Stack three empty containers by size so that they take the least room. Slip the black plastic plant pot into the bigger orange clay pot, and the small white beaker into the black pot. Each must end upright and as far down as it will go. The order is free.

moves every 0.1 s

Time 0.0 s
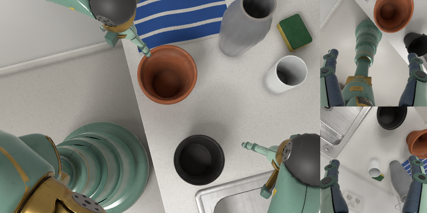C582 R548662249500600500414500551083t500451596i500549597e521629193 L484668305500600500586500449083t500550596i500451597e423636322

R498499499t500501500i500499500 L498499499
R497505498500492498500t500509500i500488500
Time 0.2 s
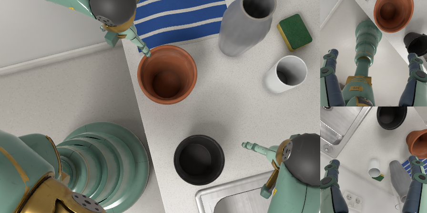C582 R548662249500600500414500551083t500451596i500549597e521629193 L484668305500600500586500449083t500550596i500451597e423636322

R494514495501480496500t500512500
R493520494501473495500t500511500i500489500
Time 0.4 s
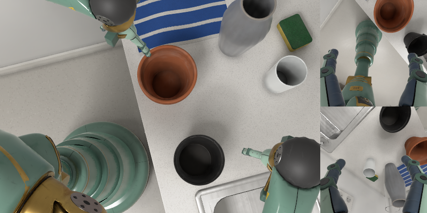C582 R548665249503600501408502538071t500458597i500540597e521633191 L484668305500600500586500449083t500550596i500451597e424635322

R492522494501470494500t500508499i500490499e499519488
R492523494501468494500t500507500i500489500e493502487
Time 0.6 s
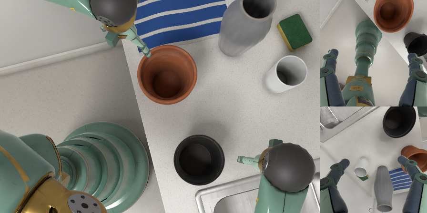C582 R547670248506600502402506517061t500464597i500535597e521638188 L484668305500600500586500449083t500550596i500451597e424636322

R492523493501468494500t500506500i500489500
R492523493501468493500t500506500i500488500
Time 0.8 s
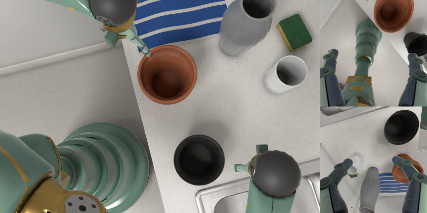C582 R545676246511599506402512487047t500469597i500527597e519636185 L484668305500600500586500449083t500550596i500451597e423635322

R492523494501468493500t500506500i500488500 L498500500
R493523494501469494500t500507500i500490500
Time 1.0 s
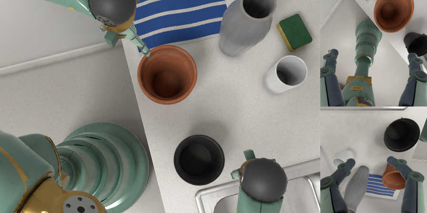C582 R544682245514599510408517464037t500472597i500520597e516634182 L484668305500600500586500449083t500550596i500451597e423636322

R493523494501469494500t500507500i500494500
R493523494501468494500t500510500i500496500
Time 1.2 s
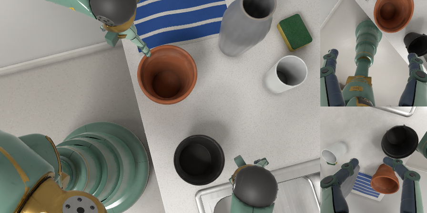C582 R543687244516598514420521444029t500477597i500516597e514632180 L484668305500600500586500449083t500550596i500451597e424636322

R492523493501468494500t500506499i500490497
R493523494501468494500t500519493i500473486
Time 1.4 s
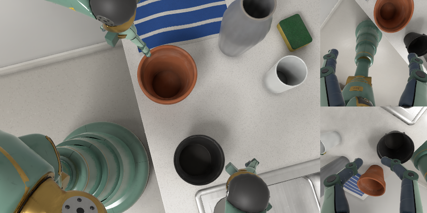C582 R541692243516597519437525427019t500482596i500512596e512632179 L484668305500600500586500449083t500550596i500451597e424636322

R493523494501468494500t500506498i500492497
R493523494501469493500t500500501i500508502
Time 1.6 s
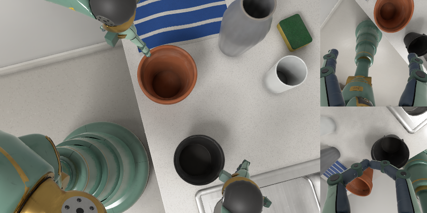C582 R541696242515596522452527417000t500491593i500499590e511632178 L484668305500600500586500449083t500550596i500451597e424636322

R493523494501469493500
R493523494501468494500i500512504
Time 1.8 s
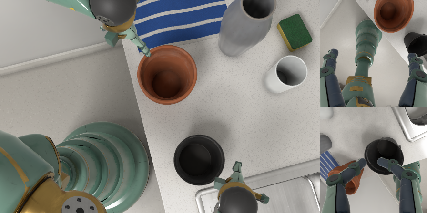C582 R539701241515595526474529408013t500486596i500510595e511632177 L484668305500600500586500449083t500550596i500451597e424636322

R493523494501468494500i500505502
R493523494501468494500
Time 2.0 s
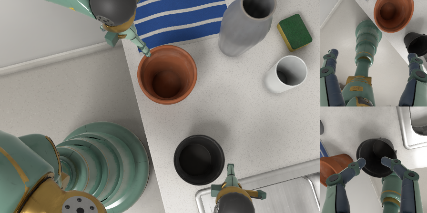C582 R538708239511594531504531405019t500485596i500515597e511632177 L484668305500600500586500449083t500550596i500451597e424636322

R494522494501468494500
R494522494501468494500
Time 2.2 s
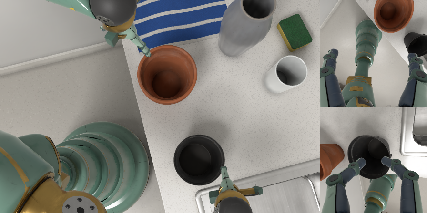C582 R537713238508594534528531409019t500485596i500515597e512633178 L484668305500600500586500449083t500550596i500451597e424636322

R493523494501468493500
R494522495501470494500
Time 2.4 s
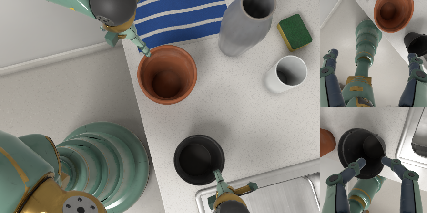C582 R536717237505593536545530416019t500485596i500515597e513635178 L484668305500600500586500449083t500550596i500451597e424636322

R494519495501474495500
R495512496501482496500
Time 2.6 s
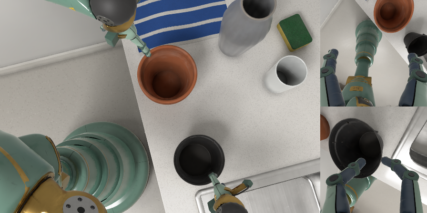C582 R535721236501593537562529427019t500485596i500515597e515637179 L484668305500600500586500449083t500550596i500451597e423636322

R497504498500492498500
R498500500500498499500
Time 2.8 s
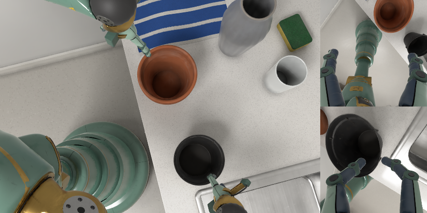C582 R535723236500593537567528431019t500485596i500515597e515638179 L484668305500600500586500449083t500550596i500451597e423636322

hold
hold
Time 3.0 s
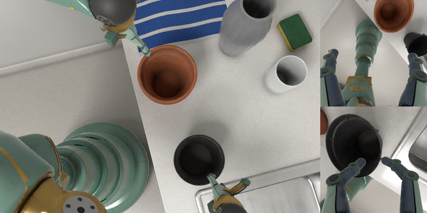C582 R534723236500593537567528431019t500485596i500515597e515638179 L484668305500600500586500449083t500550596i500451597e423636322

R499505500
R500514501
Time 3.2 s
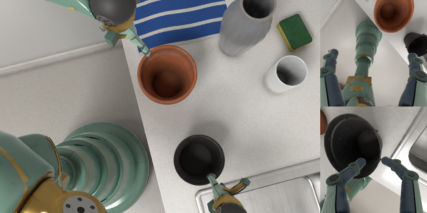C582 R535725236500593537567528431019t500485596i500515597e516639180 L484668305500600500586500449083t500550596i500451597e423636322

R501520502
R501523503
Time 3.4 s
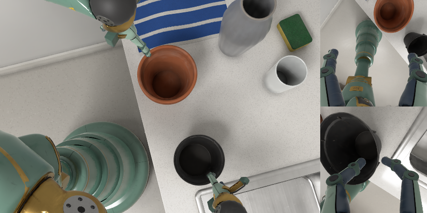C582 R535730237500593537567528431019t500485596i500515597e518642181 L484668305500600500586500449083t500550596i500451597e424636322

R500520502
R500514501
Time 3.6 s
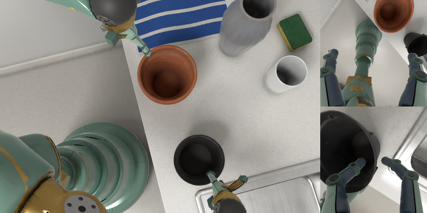C582 R536734237500593537567528431019t500485596i500515597e519645183 L484668305500600500586500449083t500550596i500451597e424636322

R499508500
hold
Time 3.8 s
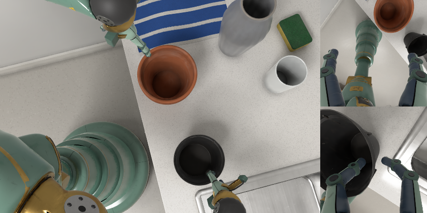C582 R536735237500593537567528431019t500485596i500515597e520646184 L484668305500600500586500449083t500550596i500451597e423636322

R498500500
hold
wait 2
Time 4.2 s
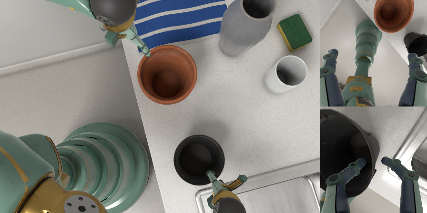C582 R536735238500593537567528431019t500485596i500515597e520647184 L484668305500600500586500449083t500550596i500451597e423636322

hold
R497498499
hold
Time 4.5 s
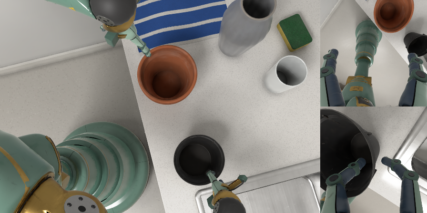C582 R536735238500593537567528431019t500485596i500515597e520646184 L484668305500600500586500449083t500550596i500451597e423636322

hold
R498499500
hold
Rt500505500i500495500
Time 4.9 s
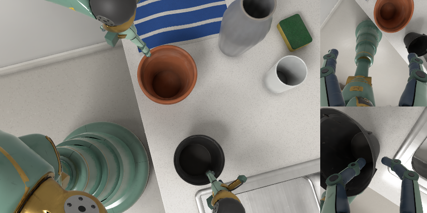C582 R536735237500593537567528431019t500485596i500515597e520646184 L484668305500600500586500449083t500550596i500451597e423636322

hold
Ri500494500
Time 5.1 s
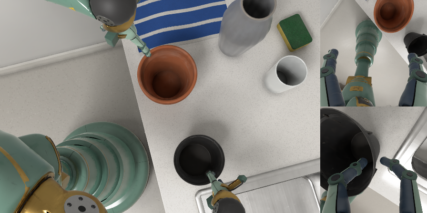C582 R536735237500593537567528431013t500488596i500512597e520646184 L484668305500600500586500449083t500550596i500451597e423636322

Rt500505500i500494500
Ri500494500
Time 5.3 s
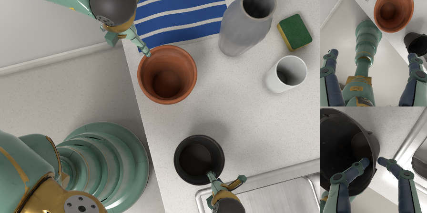C582 R536735237500593537567528431008t500490596i500509597e520646184 L484668305500600500586500449083t500550596i500451597e423636322

Rt500505500i500494500
Rt500505500i500494499
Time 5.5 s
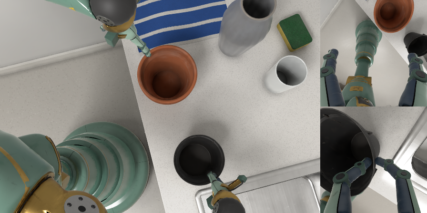C582 R536735237500593537567528431003t500492596i500507597e520646184 L484668305500600500586500449083t500550596i500451597e423636322

Rt500505500
Rt500509495i500485492
Rt500522484i500469473
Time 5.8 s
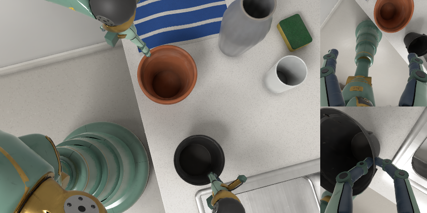C582 R536735237500593537567528431000t500495596i500503597e520646184 L484668305500600500586500449083t500550596i500451597e423636322

Rt500529470i500464451
Rt500530469i500464449
hold
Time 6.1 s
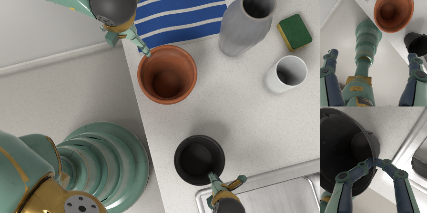C582 R536735237500593537567528431000t500496596i500503596e520646184 L484668305500600500586500449083t500550596i500451597e423636322

Ri500464450
Rt500529471
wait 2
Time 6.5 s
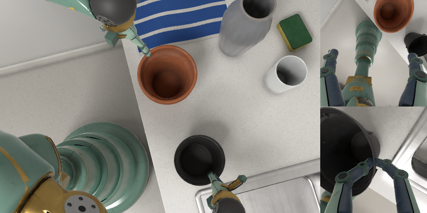C582 R536735237500593537567527431000t500496595i500503596e520646184 L484668305500600500586500449083t500550596i500451597e423636322

R497487502
R496473504
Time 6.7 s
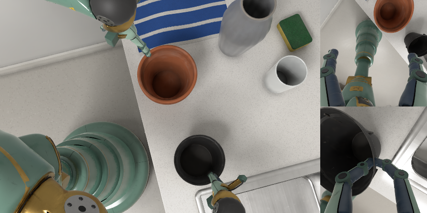C582 R535733238500593537567527431000t500496595i500503596e520645183 L484668305500600500586500449083t500550596i500451597e423636322

R495458508e488483488
R493447512e485482486
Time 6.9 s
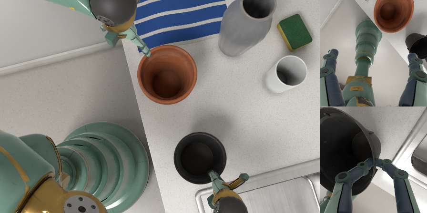C582 R535725239500593537567527431000t500496595i500503596e517641181 L484668305500600500586500449083t500550596i500451597e423636322

R491442517
R490443522
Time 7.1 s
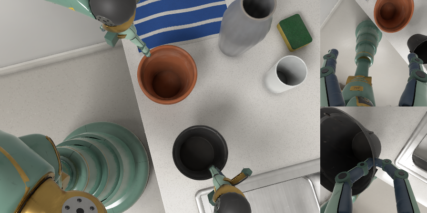C582 R533713243500593537567527431000t500496595i500503596e514637178 L484668305500600500586500449083t500550596i500451597e423636322

R487448530
R484456538
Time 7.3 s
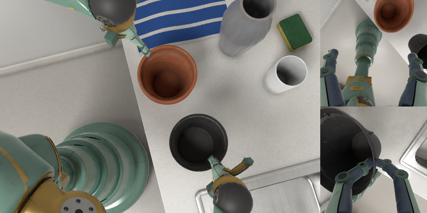C582 R531701249500593537567527431000t500496595i500503596e513636178 L484668305500600500586500449083t500550596i500451597e423636322

R480471547
R478486554
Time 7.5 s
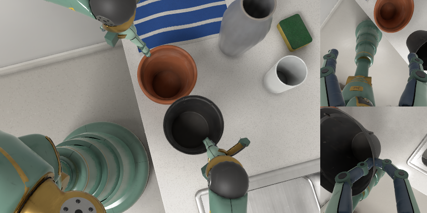C582 R529695256500593537567527431000t500496595i500503596e518641182 L484668305500600500586500449083t500550596i500451597e424636322

R477495557
R477498556
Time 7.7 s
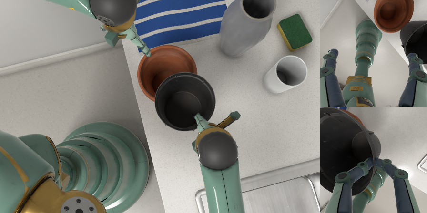C582 R523694272500593537567527431000t500496595i500503596e525653193 L484668305500600500586500449083t500550596i500451597e424636322

R479499550e515547560
R481501542e507531552
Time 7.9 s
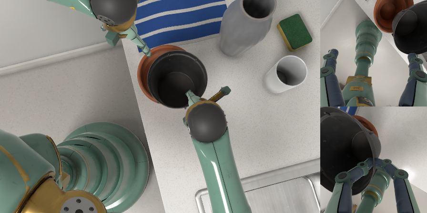C582 R519694283500593537567527431000t500496595i500503596e529664206 L484668306500600500586500449083t500550596i500451597e423636322

R485504529
R490506517
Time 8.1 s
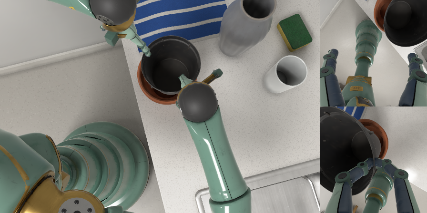C582 R516694290500593537567527431000t500496595i500503596e530668214 L484668306500600500586500449083t500550596i500451597e423635322

R495504507
hold
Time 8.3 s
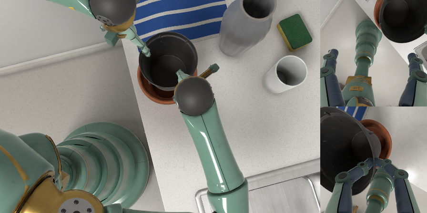C582 R515696292500593537567527431000t500496595i500503596e530669216 L484668305500600500586500449083t500550596i500451597e424635322

hold
R498499500
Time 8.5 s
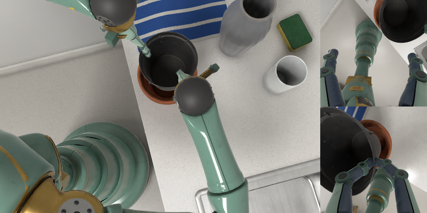C582 R515696292500593537567527431000t500496595i500503596e530669216 L484668305500600500586500449083t500550596i500451597e424635322

R498501500
R498510499501500501500
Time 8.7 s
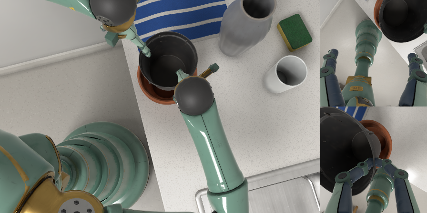C582 R515696292500593537567527431000t500496595i500503596e530670217 L484668305500600500586500449083t500550596i500451597e424635322

R497521498502500501500
R497532498503500502500
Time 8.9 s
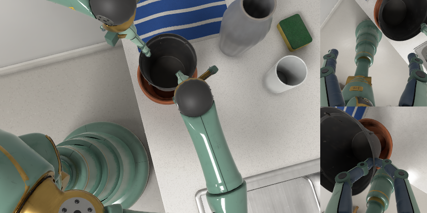C582 R515699292500593538567528431000t500496595i500503596e529671215 L484668305500600500586500449083t500550596i500451597e424635322

R497539498504500502500
R497541499
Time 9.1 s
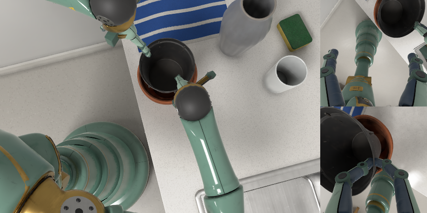C582 R515710292498591541566532432000t500496595i500503596e528673213 L484668305500600500586500449083t500550596i500451597e424635322

R497538499502500501500
R498530499
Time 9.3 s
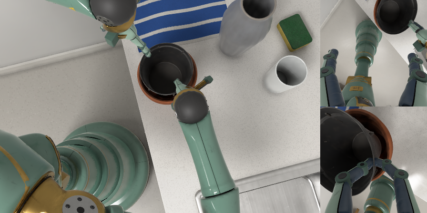C582 R514718292497591542566533433000t500496595i500503596e527676212 L484668305500600500586500449083t500550596i500451597e424635322

R499522499
R499516499
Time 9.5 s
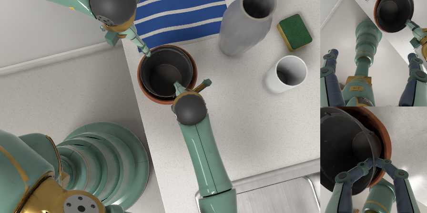C582 R514724292497591542566533433000t500496595i500503596e526678212 L484668305500600500586500449083t500550596i500451597e424635322

R498511499
R498505499
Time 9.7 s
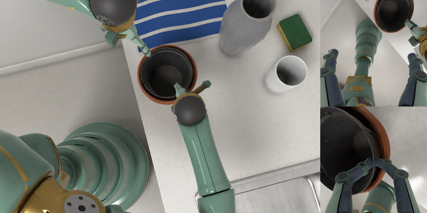C582 R514726292497591542566533433000t500496595i500503596e526679212 L484668305500600500586500449083t500550596i500451597e424635322

R498501500
hold
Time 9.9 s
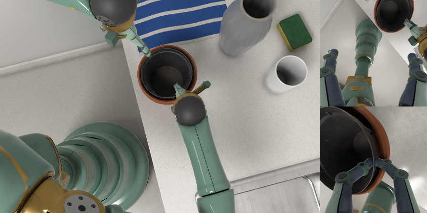C582 R514727292497591542566533433000t500496595i500503596e526679212 L484668305500600500586500449083t500550596i500451597e424635322

hold
R498498500t500525479i500466465
R497498501t500510495i500485492
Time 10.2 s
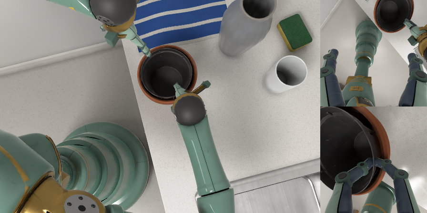C582 R514727292497591542566533433000t500496595i500503596e526679212 L484668305500600500586500449083t500550596i500451597e423635322

R496497502t500499500i500501500
R497495501t500497500i500503500
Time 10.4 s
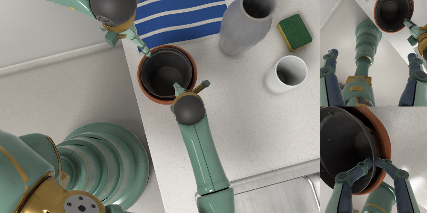C582 R514727292497591542566533433000t500495596i500505597e526680213 L484668305500600500586500449083t500550596i500451597e423635322

R497490500t500495500i500504500
R498486499t500492500i500506499
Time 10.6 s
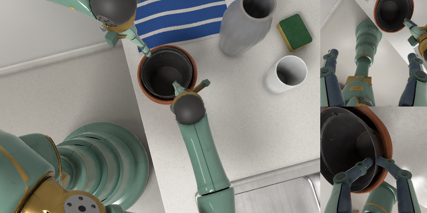C582 R514725293497591542566533433005t500493596i500508597e526679213 L484668305500600500586500449083t500550596i500451597e423635322

R498489499t500495501i500505499
hold
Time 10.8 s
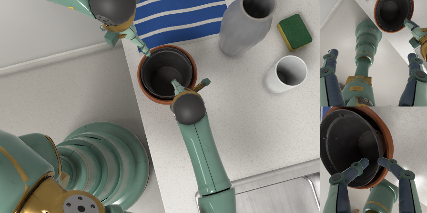C582 R514723293497591542566533433012t500488596i500511596e526678212 L484668305500600500586500449083t500550596i500451597e423635322

Ri500502500
hold
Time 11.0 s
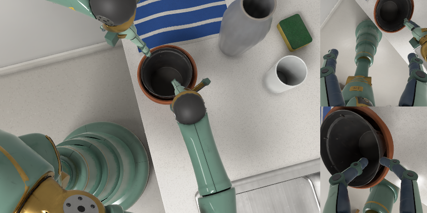C582 R514722293497591542566533433014t500488597i500513596e526678212 L484668305500600500586500449083t500550596i500451597e424635322

R500497499 L498497499
R504488496500502497500 L498486499
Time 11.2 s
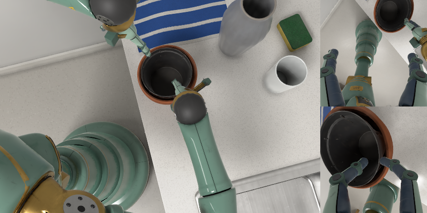C582 R514722293497591542566533433014t500488597i500513596e526678212 L484667305500600500586500449083t500550596i500451597e424635322

R510478493500504494500t500493500i500506501 L498473499
R527479486500509490500t500481500i500518501 L498459499e501471488
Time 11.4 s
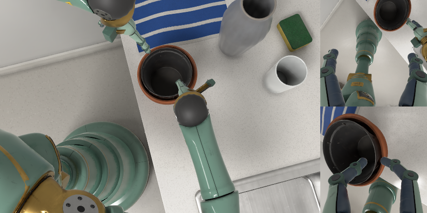C582 R518717291504591542565529430020t500484597i500515597e527675211 L484660305500600500586500449083t500550596i500451597e424633321

R544486480500513485500t500471500i500529500 L498449499e498461482
R553495481501514483500t500471500i500531500 L498448499e500461478
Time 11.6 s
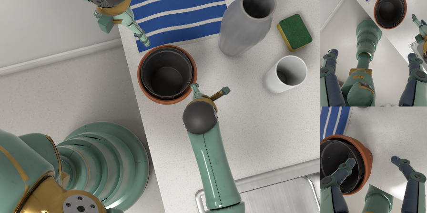C582 R526715287516590541561524425045t500471597i500527598e528671207 L484651305500600500586500449083t500550596i500451597e423624317

R556502487501515482500i500522499 L498454499e502469478
R556507500501515482500t500490499 L498466500e502478482
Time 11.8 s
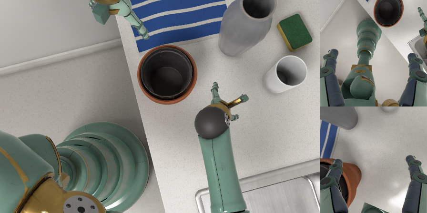C582 R542715284536585538553515417083t500453597i500547597e527669204 L484639305500600500586500449083t500550596i500451597e423616312

R555509512501515482500t500496499 L497478501e502485486
R552511523501515482500 L497489501
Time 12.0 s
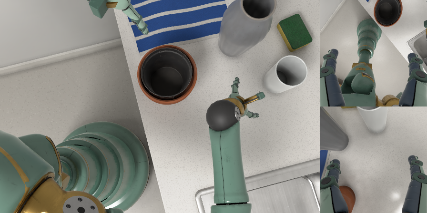C582 R555718287551579534545509411083t500451597i500549597e527673208 L484636305500600500586500449083t500550596i500451597e423613309

R547513531501515482500 L498496499
R540512533500514484500
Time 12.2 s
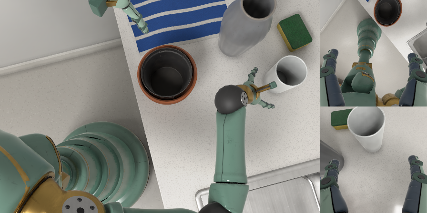C582 R566721294564572528536504407083t500450596i500549597e526679218 L484635305500600500586500449083t500550596i500451597e424612309

R533511531500512486500e492512552
R523508525501509489500e495498544
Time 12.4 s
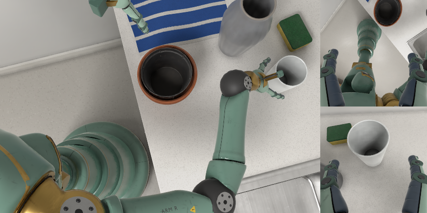C582 R573723300572565522528501404083t500450596i500549597e525683229 L484635305500600500586500449083t500550596i500451597e424612308

R515504517501505492500e497492533
R507501508500503496500e498493520
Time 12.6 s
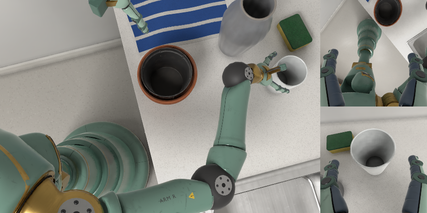C582 R575724303576562520526500403083t500450596i500549597e524681235 L484635305500600500586500449083t500550596i500451597e424612308

Re498499509
hold
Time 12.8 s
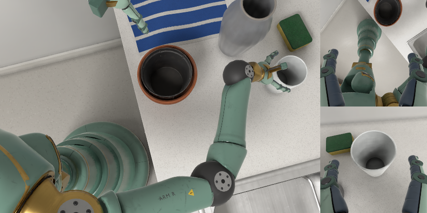C582 R576724304576562519524500403083t500450596i500549597e524680237 L484635305500600500586500449083t500550596i500451597e424612308

hold
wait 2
L496499500
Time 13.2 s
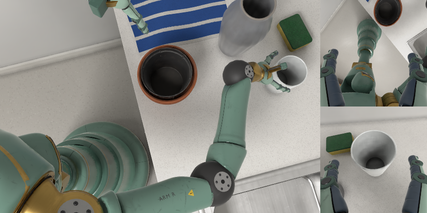C582 R576724304576562519525500403083t500450596i500549597e524680237 L484635305500600500586500449083t500550596i500451597e424612308

hold
L496499499
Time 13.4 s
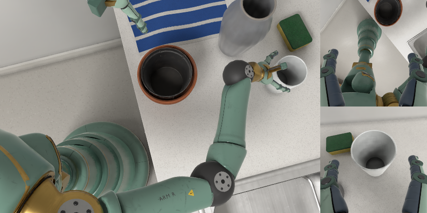C582 R576724304576562519525500403083t500450596i500549597e524680237 L484635305500600500586500449083t500550596i500451597e423612309

hold
hold
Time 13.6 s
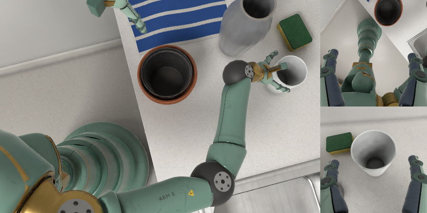C582 R576724304576562519525500403083t500450596i500549597e524680237 L483635305500600500586500449083t500550596i500451597e423612309

hold
R504505501e498499509
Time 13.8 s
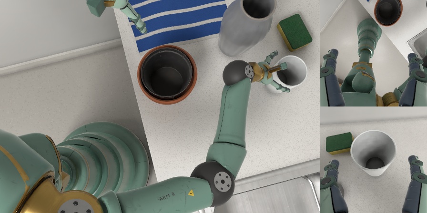C582 R576724304576562519525500403083t500450596i500549597e524680237 L483635305500600500586500449083t500550596i500451597e423612309

R511512502e496499516
R514515504e492500522
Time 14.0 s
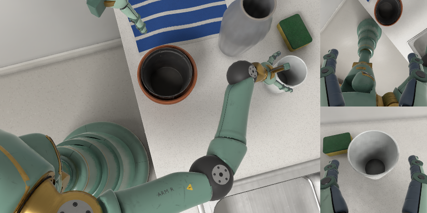C582 R580728304576562519525500403083t500450596i500549597e524680240 L483635305500600500586500449083t500550596i500451597e423612309

R513515504e489501524
R510512502e490501522
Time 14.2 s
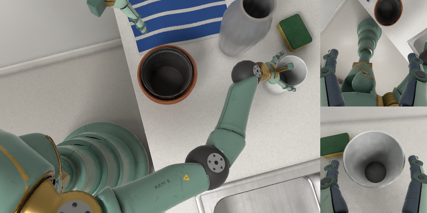C582 R583732305576562519525500403083t500450596i500549597e522680245 L483635305500600500586500449083t500550596i500451597e423612309

R506508501e491502518
R502502500e494501511
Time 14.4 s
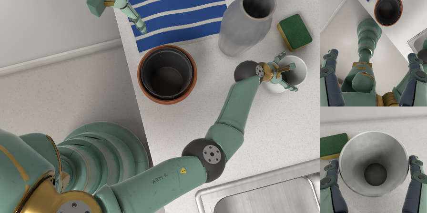C582 R584733306576562519525500403083t500450596i500549597e520680248 L483635305500600500586500449083t500550596i500451597e423612309

Re496501506
hold
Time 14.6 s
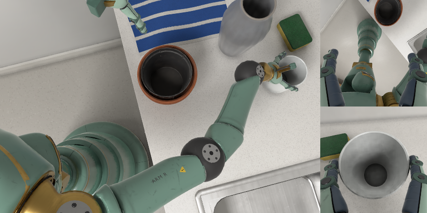C582 R584733306576562519525500403083t500450596i500549597e520681249 L483635305500600500586500449083t500550596i500451597e423612309

hold
R498499499
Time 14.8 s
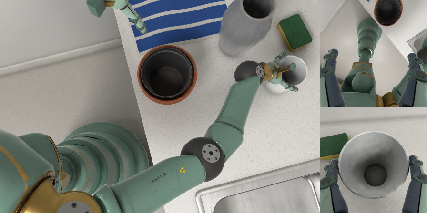C582 R584733306576562519525500403083t500450596i500549597e520681249 L483635305500600500586500449083t500550596i500451597e423612309

hold
Rt500506500i500496500
hold
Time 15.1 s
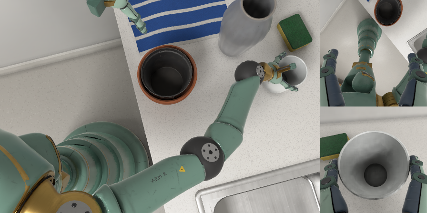C582 R585734306576562519525500403083t500451596i500548597e519681249 L483635305500600500586500449083t500550596i500451597e423612309

Ri500496500
Rt500502501i500498501
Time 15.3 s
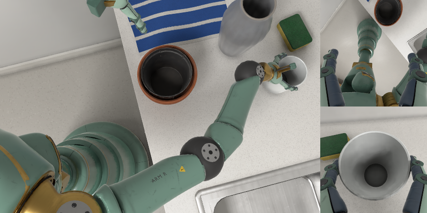C582 R585734306576562519525500403081t500454596i500547597e519681249 L483635305500600500586500449083t500550596i500451597e423612309

Rt500506502i500488503
Rt500512503i500480504
Rt500514503i500477503
Rt500515502
hold
Rt500515502
Ri500478502
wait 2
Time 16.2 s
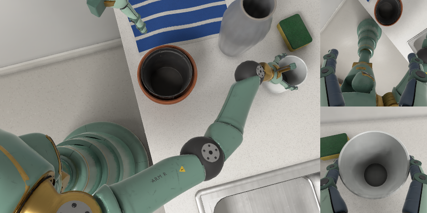C582 R585733306576562519525500403078t500455597i500544598e519681249 L483635305500600500586500449083t500550596i500451597e423612309

R497497498
hold
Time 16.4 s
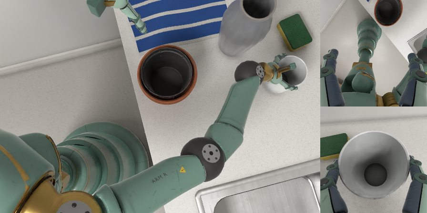C582 R584733306576562519525500403078t500455597i500544598e520681249 L483635305500600500586500449083t500550596i500451597e423612309

R497498498
hold
hold
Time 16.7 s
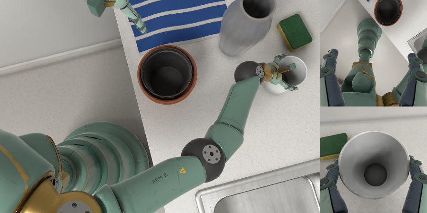C582 R584733306576562519525500403078t500455597i500544598e520681248 L483635305500600500586500449083t500550596i500451597e423612309

R497484499e506490495
R497469498e513481487
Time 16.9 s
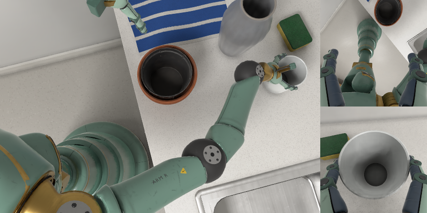C582 R584731306576562519525500403078t500455597i500544598e521679247 L483635305500600500586500449083t500550596i500451597e423612309

R496454496e516476481
R493442496e516473480
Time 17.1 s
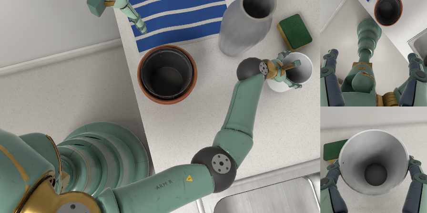C582 R584725305576562519525500403077t500456597i500544598e525674242 L483635305500600500586500449083t500550596i500451597e423612309

R488436494
R482437490
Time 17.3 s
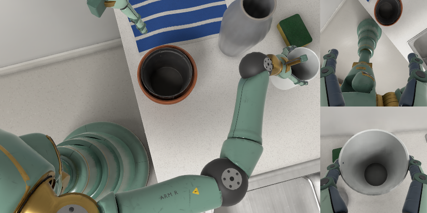C582 R582708304576562519525500403077t500456597i500544598e528668237 L483635305500600500586500449083t500550596i500451597e423612309

R472444483
R461455477
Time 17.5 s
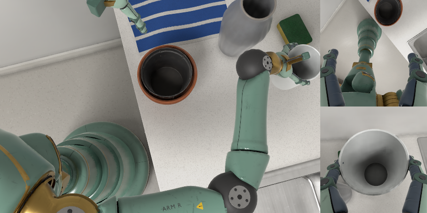C582 R576696301576562519525500403077t500456597i500544598e531663230 L483635305500600500586500449083t500550596i500451597e423612309

R450473473
R443489472
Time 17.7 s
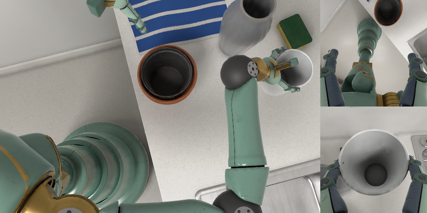C582 R566690295576562519525500403077t500456597i500544598e531660223 L483635305500600500586500449083t500550596i500451597e423612309

R438497478
R434500486
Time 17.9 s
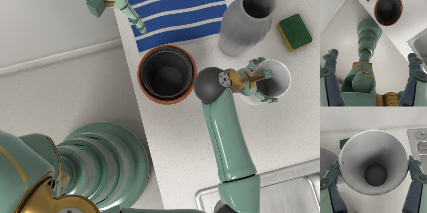C582 R553689290576561519525500403077t500456597i500544598e531660220 L483635305500600500586500449083t500550596i500451597e423612309

R433500498
R433501508e498502538
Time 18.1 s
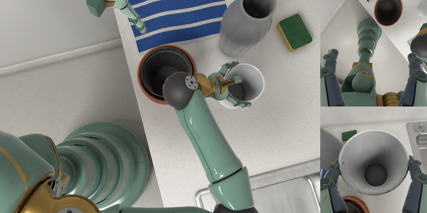C582 R539689289577561519525500403077t500456597i500544598e531661223 L483635305500600500586500449083t500550596i500451597e423612309

R434501517e495494552
R437500523e488480563
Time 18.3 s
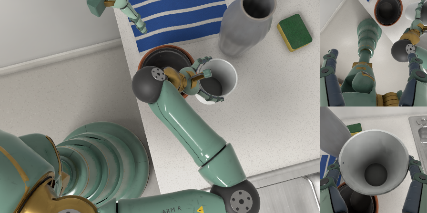C582 R525689293576562519525500403077t500456597i500544598e530660234 L483635305500600500586500449083t500550596i500451597e423612309

R444500524500500500500e482470562
R454500521e478472553
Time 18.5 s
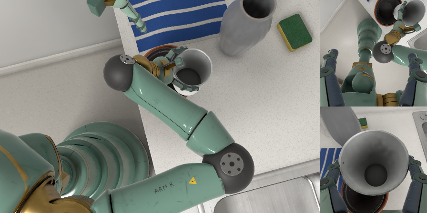C582 R513690298576561520525500403077t500456597i500544598e526654248 L483635306500600500586500449083t500550596i500451597e423612309

R467504515e479482537
R479506509e486492523
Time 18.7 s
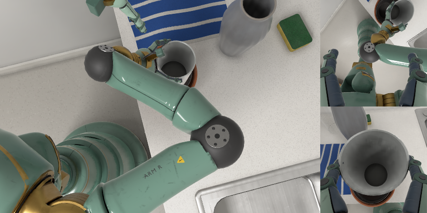C582 R507690301577561519525500403077t500456597i500544598e522650257 L483635306500600500586500449083t500550596i500451597e423612309

R490504504e491497512
R496502500
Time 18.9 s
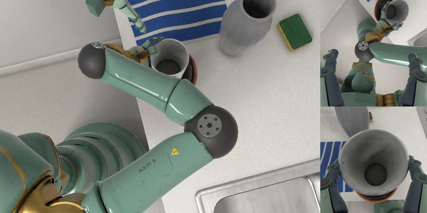C582 R503691303576562519525500403077t500456597i500544598e520649260 L483635305500600500586500449083t500550596i500451597e423612309

hold
hold
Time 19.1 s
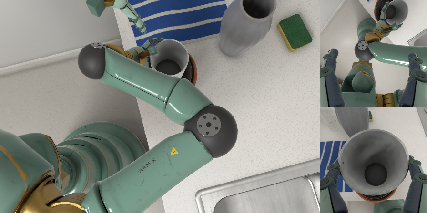C582 R503692303576562519525500403077t500456597i500544598e520649260 L483635305500600500586500449083t500550596i500451597e423612309

hold
hold
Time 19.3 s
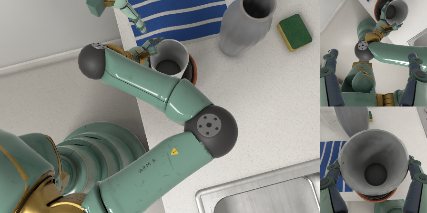C582 R503692303576562519525500403077t500456597i500544598e520649260 L483635305500600500586500449083t500550596i500451597e423612309

R499499500
R500500500
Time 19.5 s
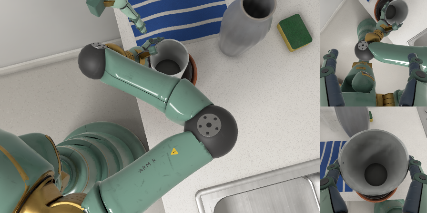C582 R504692303576562519525500403077t500456597i500544598e520649260 L483635305500600500586500449083t500550596i500451597e423612309

hold
R499499500
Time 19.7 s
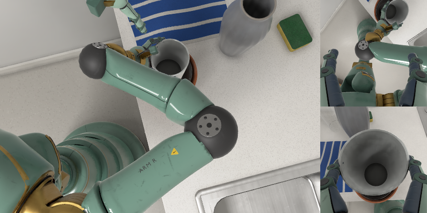C582 R504692303576562519525500403077t500456597i500544598e520649260 L483635305500600500586500449083t500550596i500451597e423612309

hold
hold
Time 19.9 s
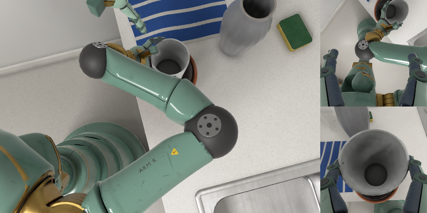C582 R504692304576562519525500403077t500456597i500544598e520649260 L483635305500600500586500449083t500550596i500451597e423612309

R497511499e496501505
R496524499e495503508
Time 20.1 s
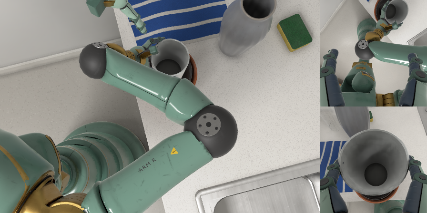C582 R504694303576562519525500403077t500456597i500544598e520649260 L483635305500600500586500449083t500550596i500451597e423612309

R496534499e491502512
R496541499e487504517
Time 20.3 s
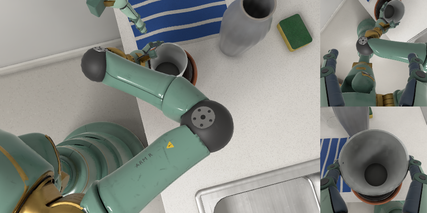C582 R503701303576562520525500403077t500456597i500544598e518650263 L483635305500600500586500449083t500550596i500451597e423612309

R497544499e489512514
R498541499
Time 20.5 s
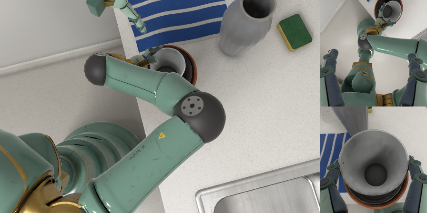C582 R503711304576562519525500403077t500456597i500544598e515652266 L483635305500600500586500449083t500550596i500451597e423612309

R499533498
R499524498
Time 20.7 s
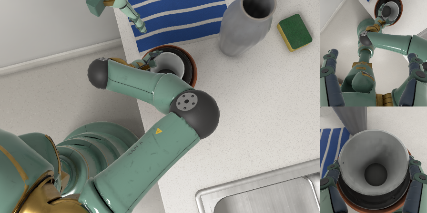C582 R503719303576562519525500403077t500456597i500544598e514657267 L483635305500600500586500449083t500550596i500451597e423612309

R498517499
R499512499
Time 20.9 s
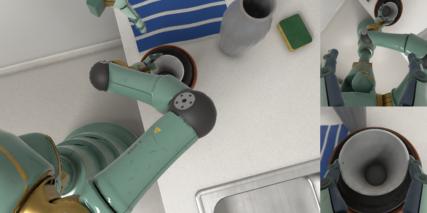C582 R503723303576562519525500403077t500456597i500544598e513660268 L483635305500600500586500449083t500550596i500451597e423612309

R499506499
hold
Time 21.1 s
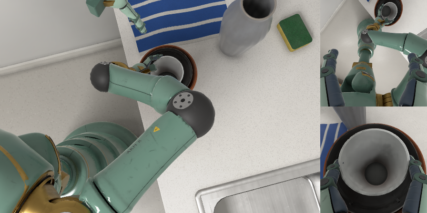C582 R503725303576562519525500403077t500456597i500544598e513661268 L483635305500600500586500449083t500550596i500451597e423612309

hold
Rt500511502i500484503
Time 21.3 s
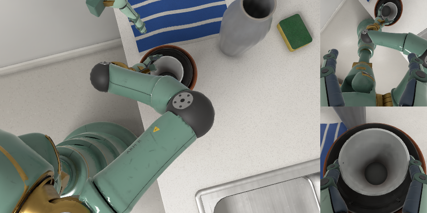C582 R503725303576562519525500403077t500456597i500544598e513661268 L483635305500600500586500449083t500550596i500451597e423612309

Rt500503501i500495501
R499499500t500499500i500501500
Rt500497500i500502500
Rt500497500
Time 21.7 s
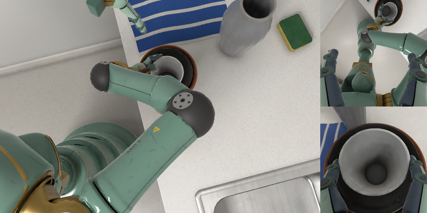C582 R503725303576562519525500403080t500455597i500546597e513661268 L483635305500600500586500449083t500550596i500451597e423612309

hold
Rt500498500
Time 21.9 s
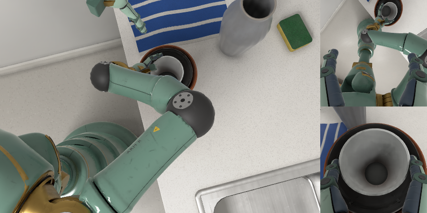C582 R503725303576562519525500403083t500452597i500547597e513661268 L483635305500600500586500449083t500550596i500451597e423612309

Ri500501500
Rt500499500i500502500
R499499499
R498498499
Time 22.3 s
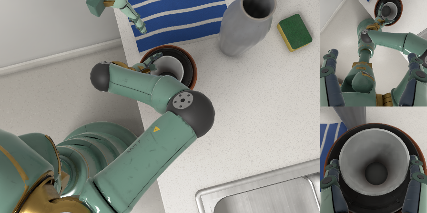C582 R503725303576562519525500403083t500451597i500549597e513661268 L483635305500600500586500449083t500550596i500451597e423612309

R493491497
R486482496
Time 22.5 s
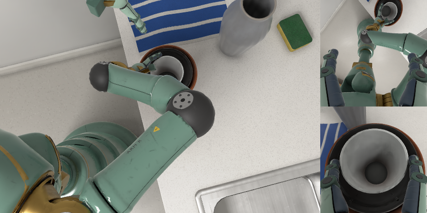C582 R502723303576562519525500403083t500451597i500549597e513660268 L483635305500600500586500449083t500550596i500451597e423612309

R483469495
R482459495e497473505
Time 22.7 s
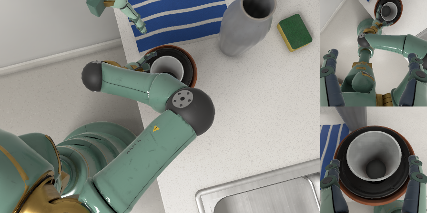C582 R498717302576562520525500403083t500451597i500549597e512657269 L483635305500600500586500449083t500550596i500451597e423612309

R485457496e493462506
R489460497e491458505
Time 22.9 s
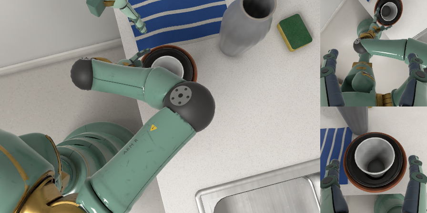C582 R495708301576562520525500403083t500451597i500549597e511649270 L483635305500600500586500449083t500550596i500451597e423612309

R493469497e491464502
R495480498e492474501
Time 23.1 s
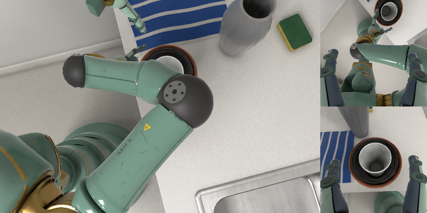C582 R494701301576562520525500403083t500451597i500549597e509641271 L483635305500600500586500449083t500550596i500451597e423612309

R497490499e494486501
R498496499e499495500 L499499499
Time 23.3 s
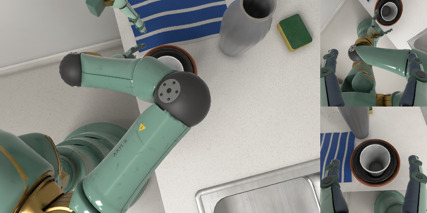C582 R493699301576562520525500403083t500451597i500549597e508637271 L483635305500600500586500449083t500550596i500451597e423612309

hold
hold
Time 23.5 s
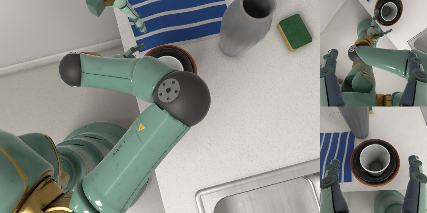C582 R493698301576562519525500403083t500451597i500549597e508637271 L483635305500600500586500449083t500550596i500451597e423612309

R499499499
hold
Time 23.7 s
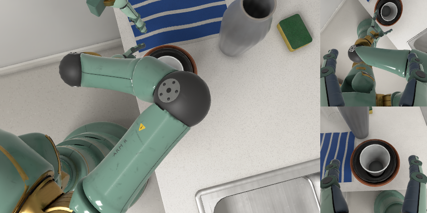C582 R493698301576562519525500403083t500451597i500549597e508637271 L483635305500600500586500449083t500550596i500451597e423612309

hold
hold
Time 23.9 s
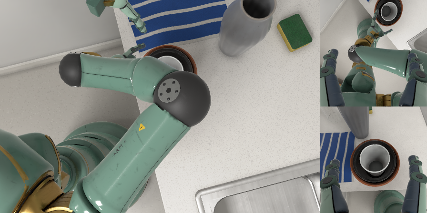C582 R493698301576562519525500403083t500451597i500549597e508637271 L483635305500600500586500449083t500550596i500451597e423612309

hold
hold
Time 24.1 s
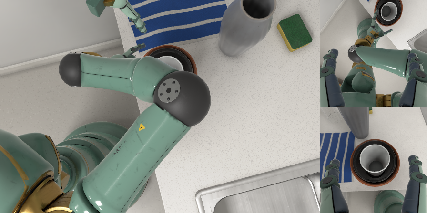C582 R493698301576562519525500403083t500451597i500549597e508637271 L483635305500600500586500449083t500550596i500451597e423612309

done
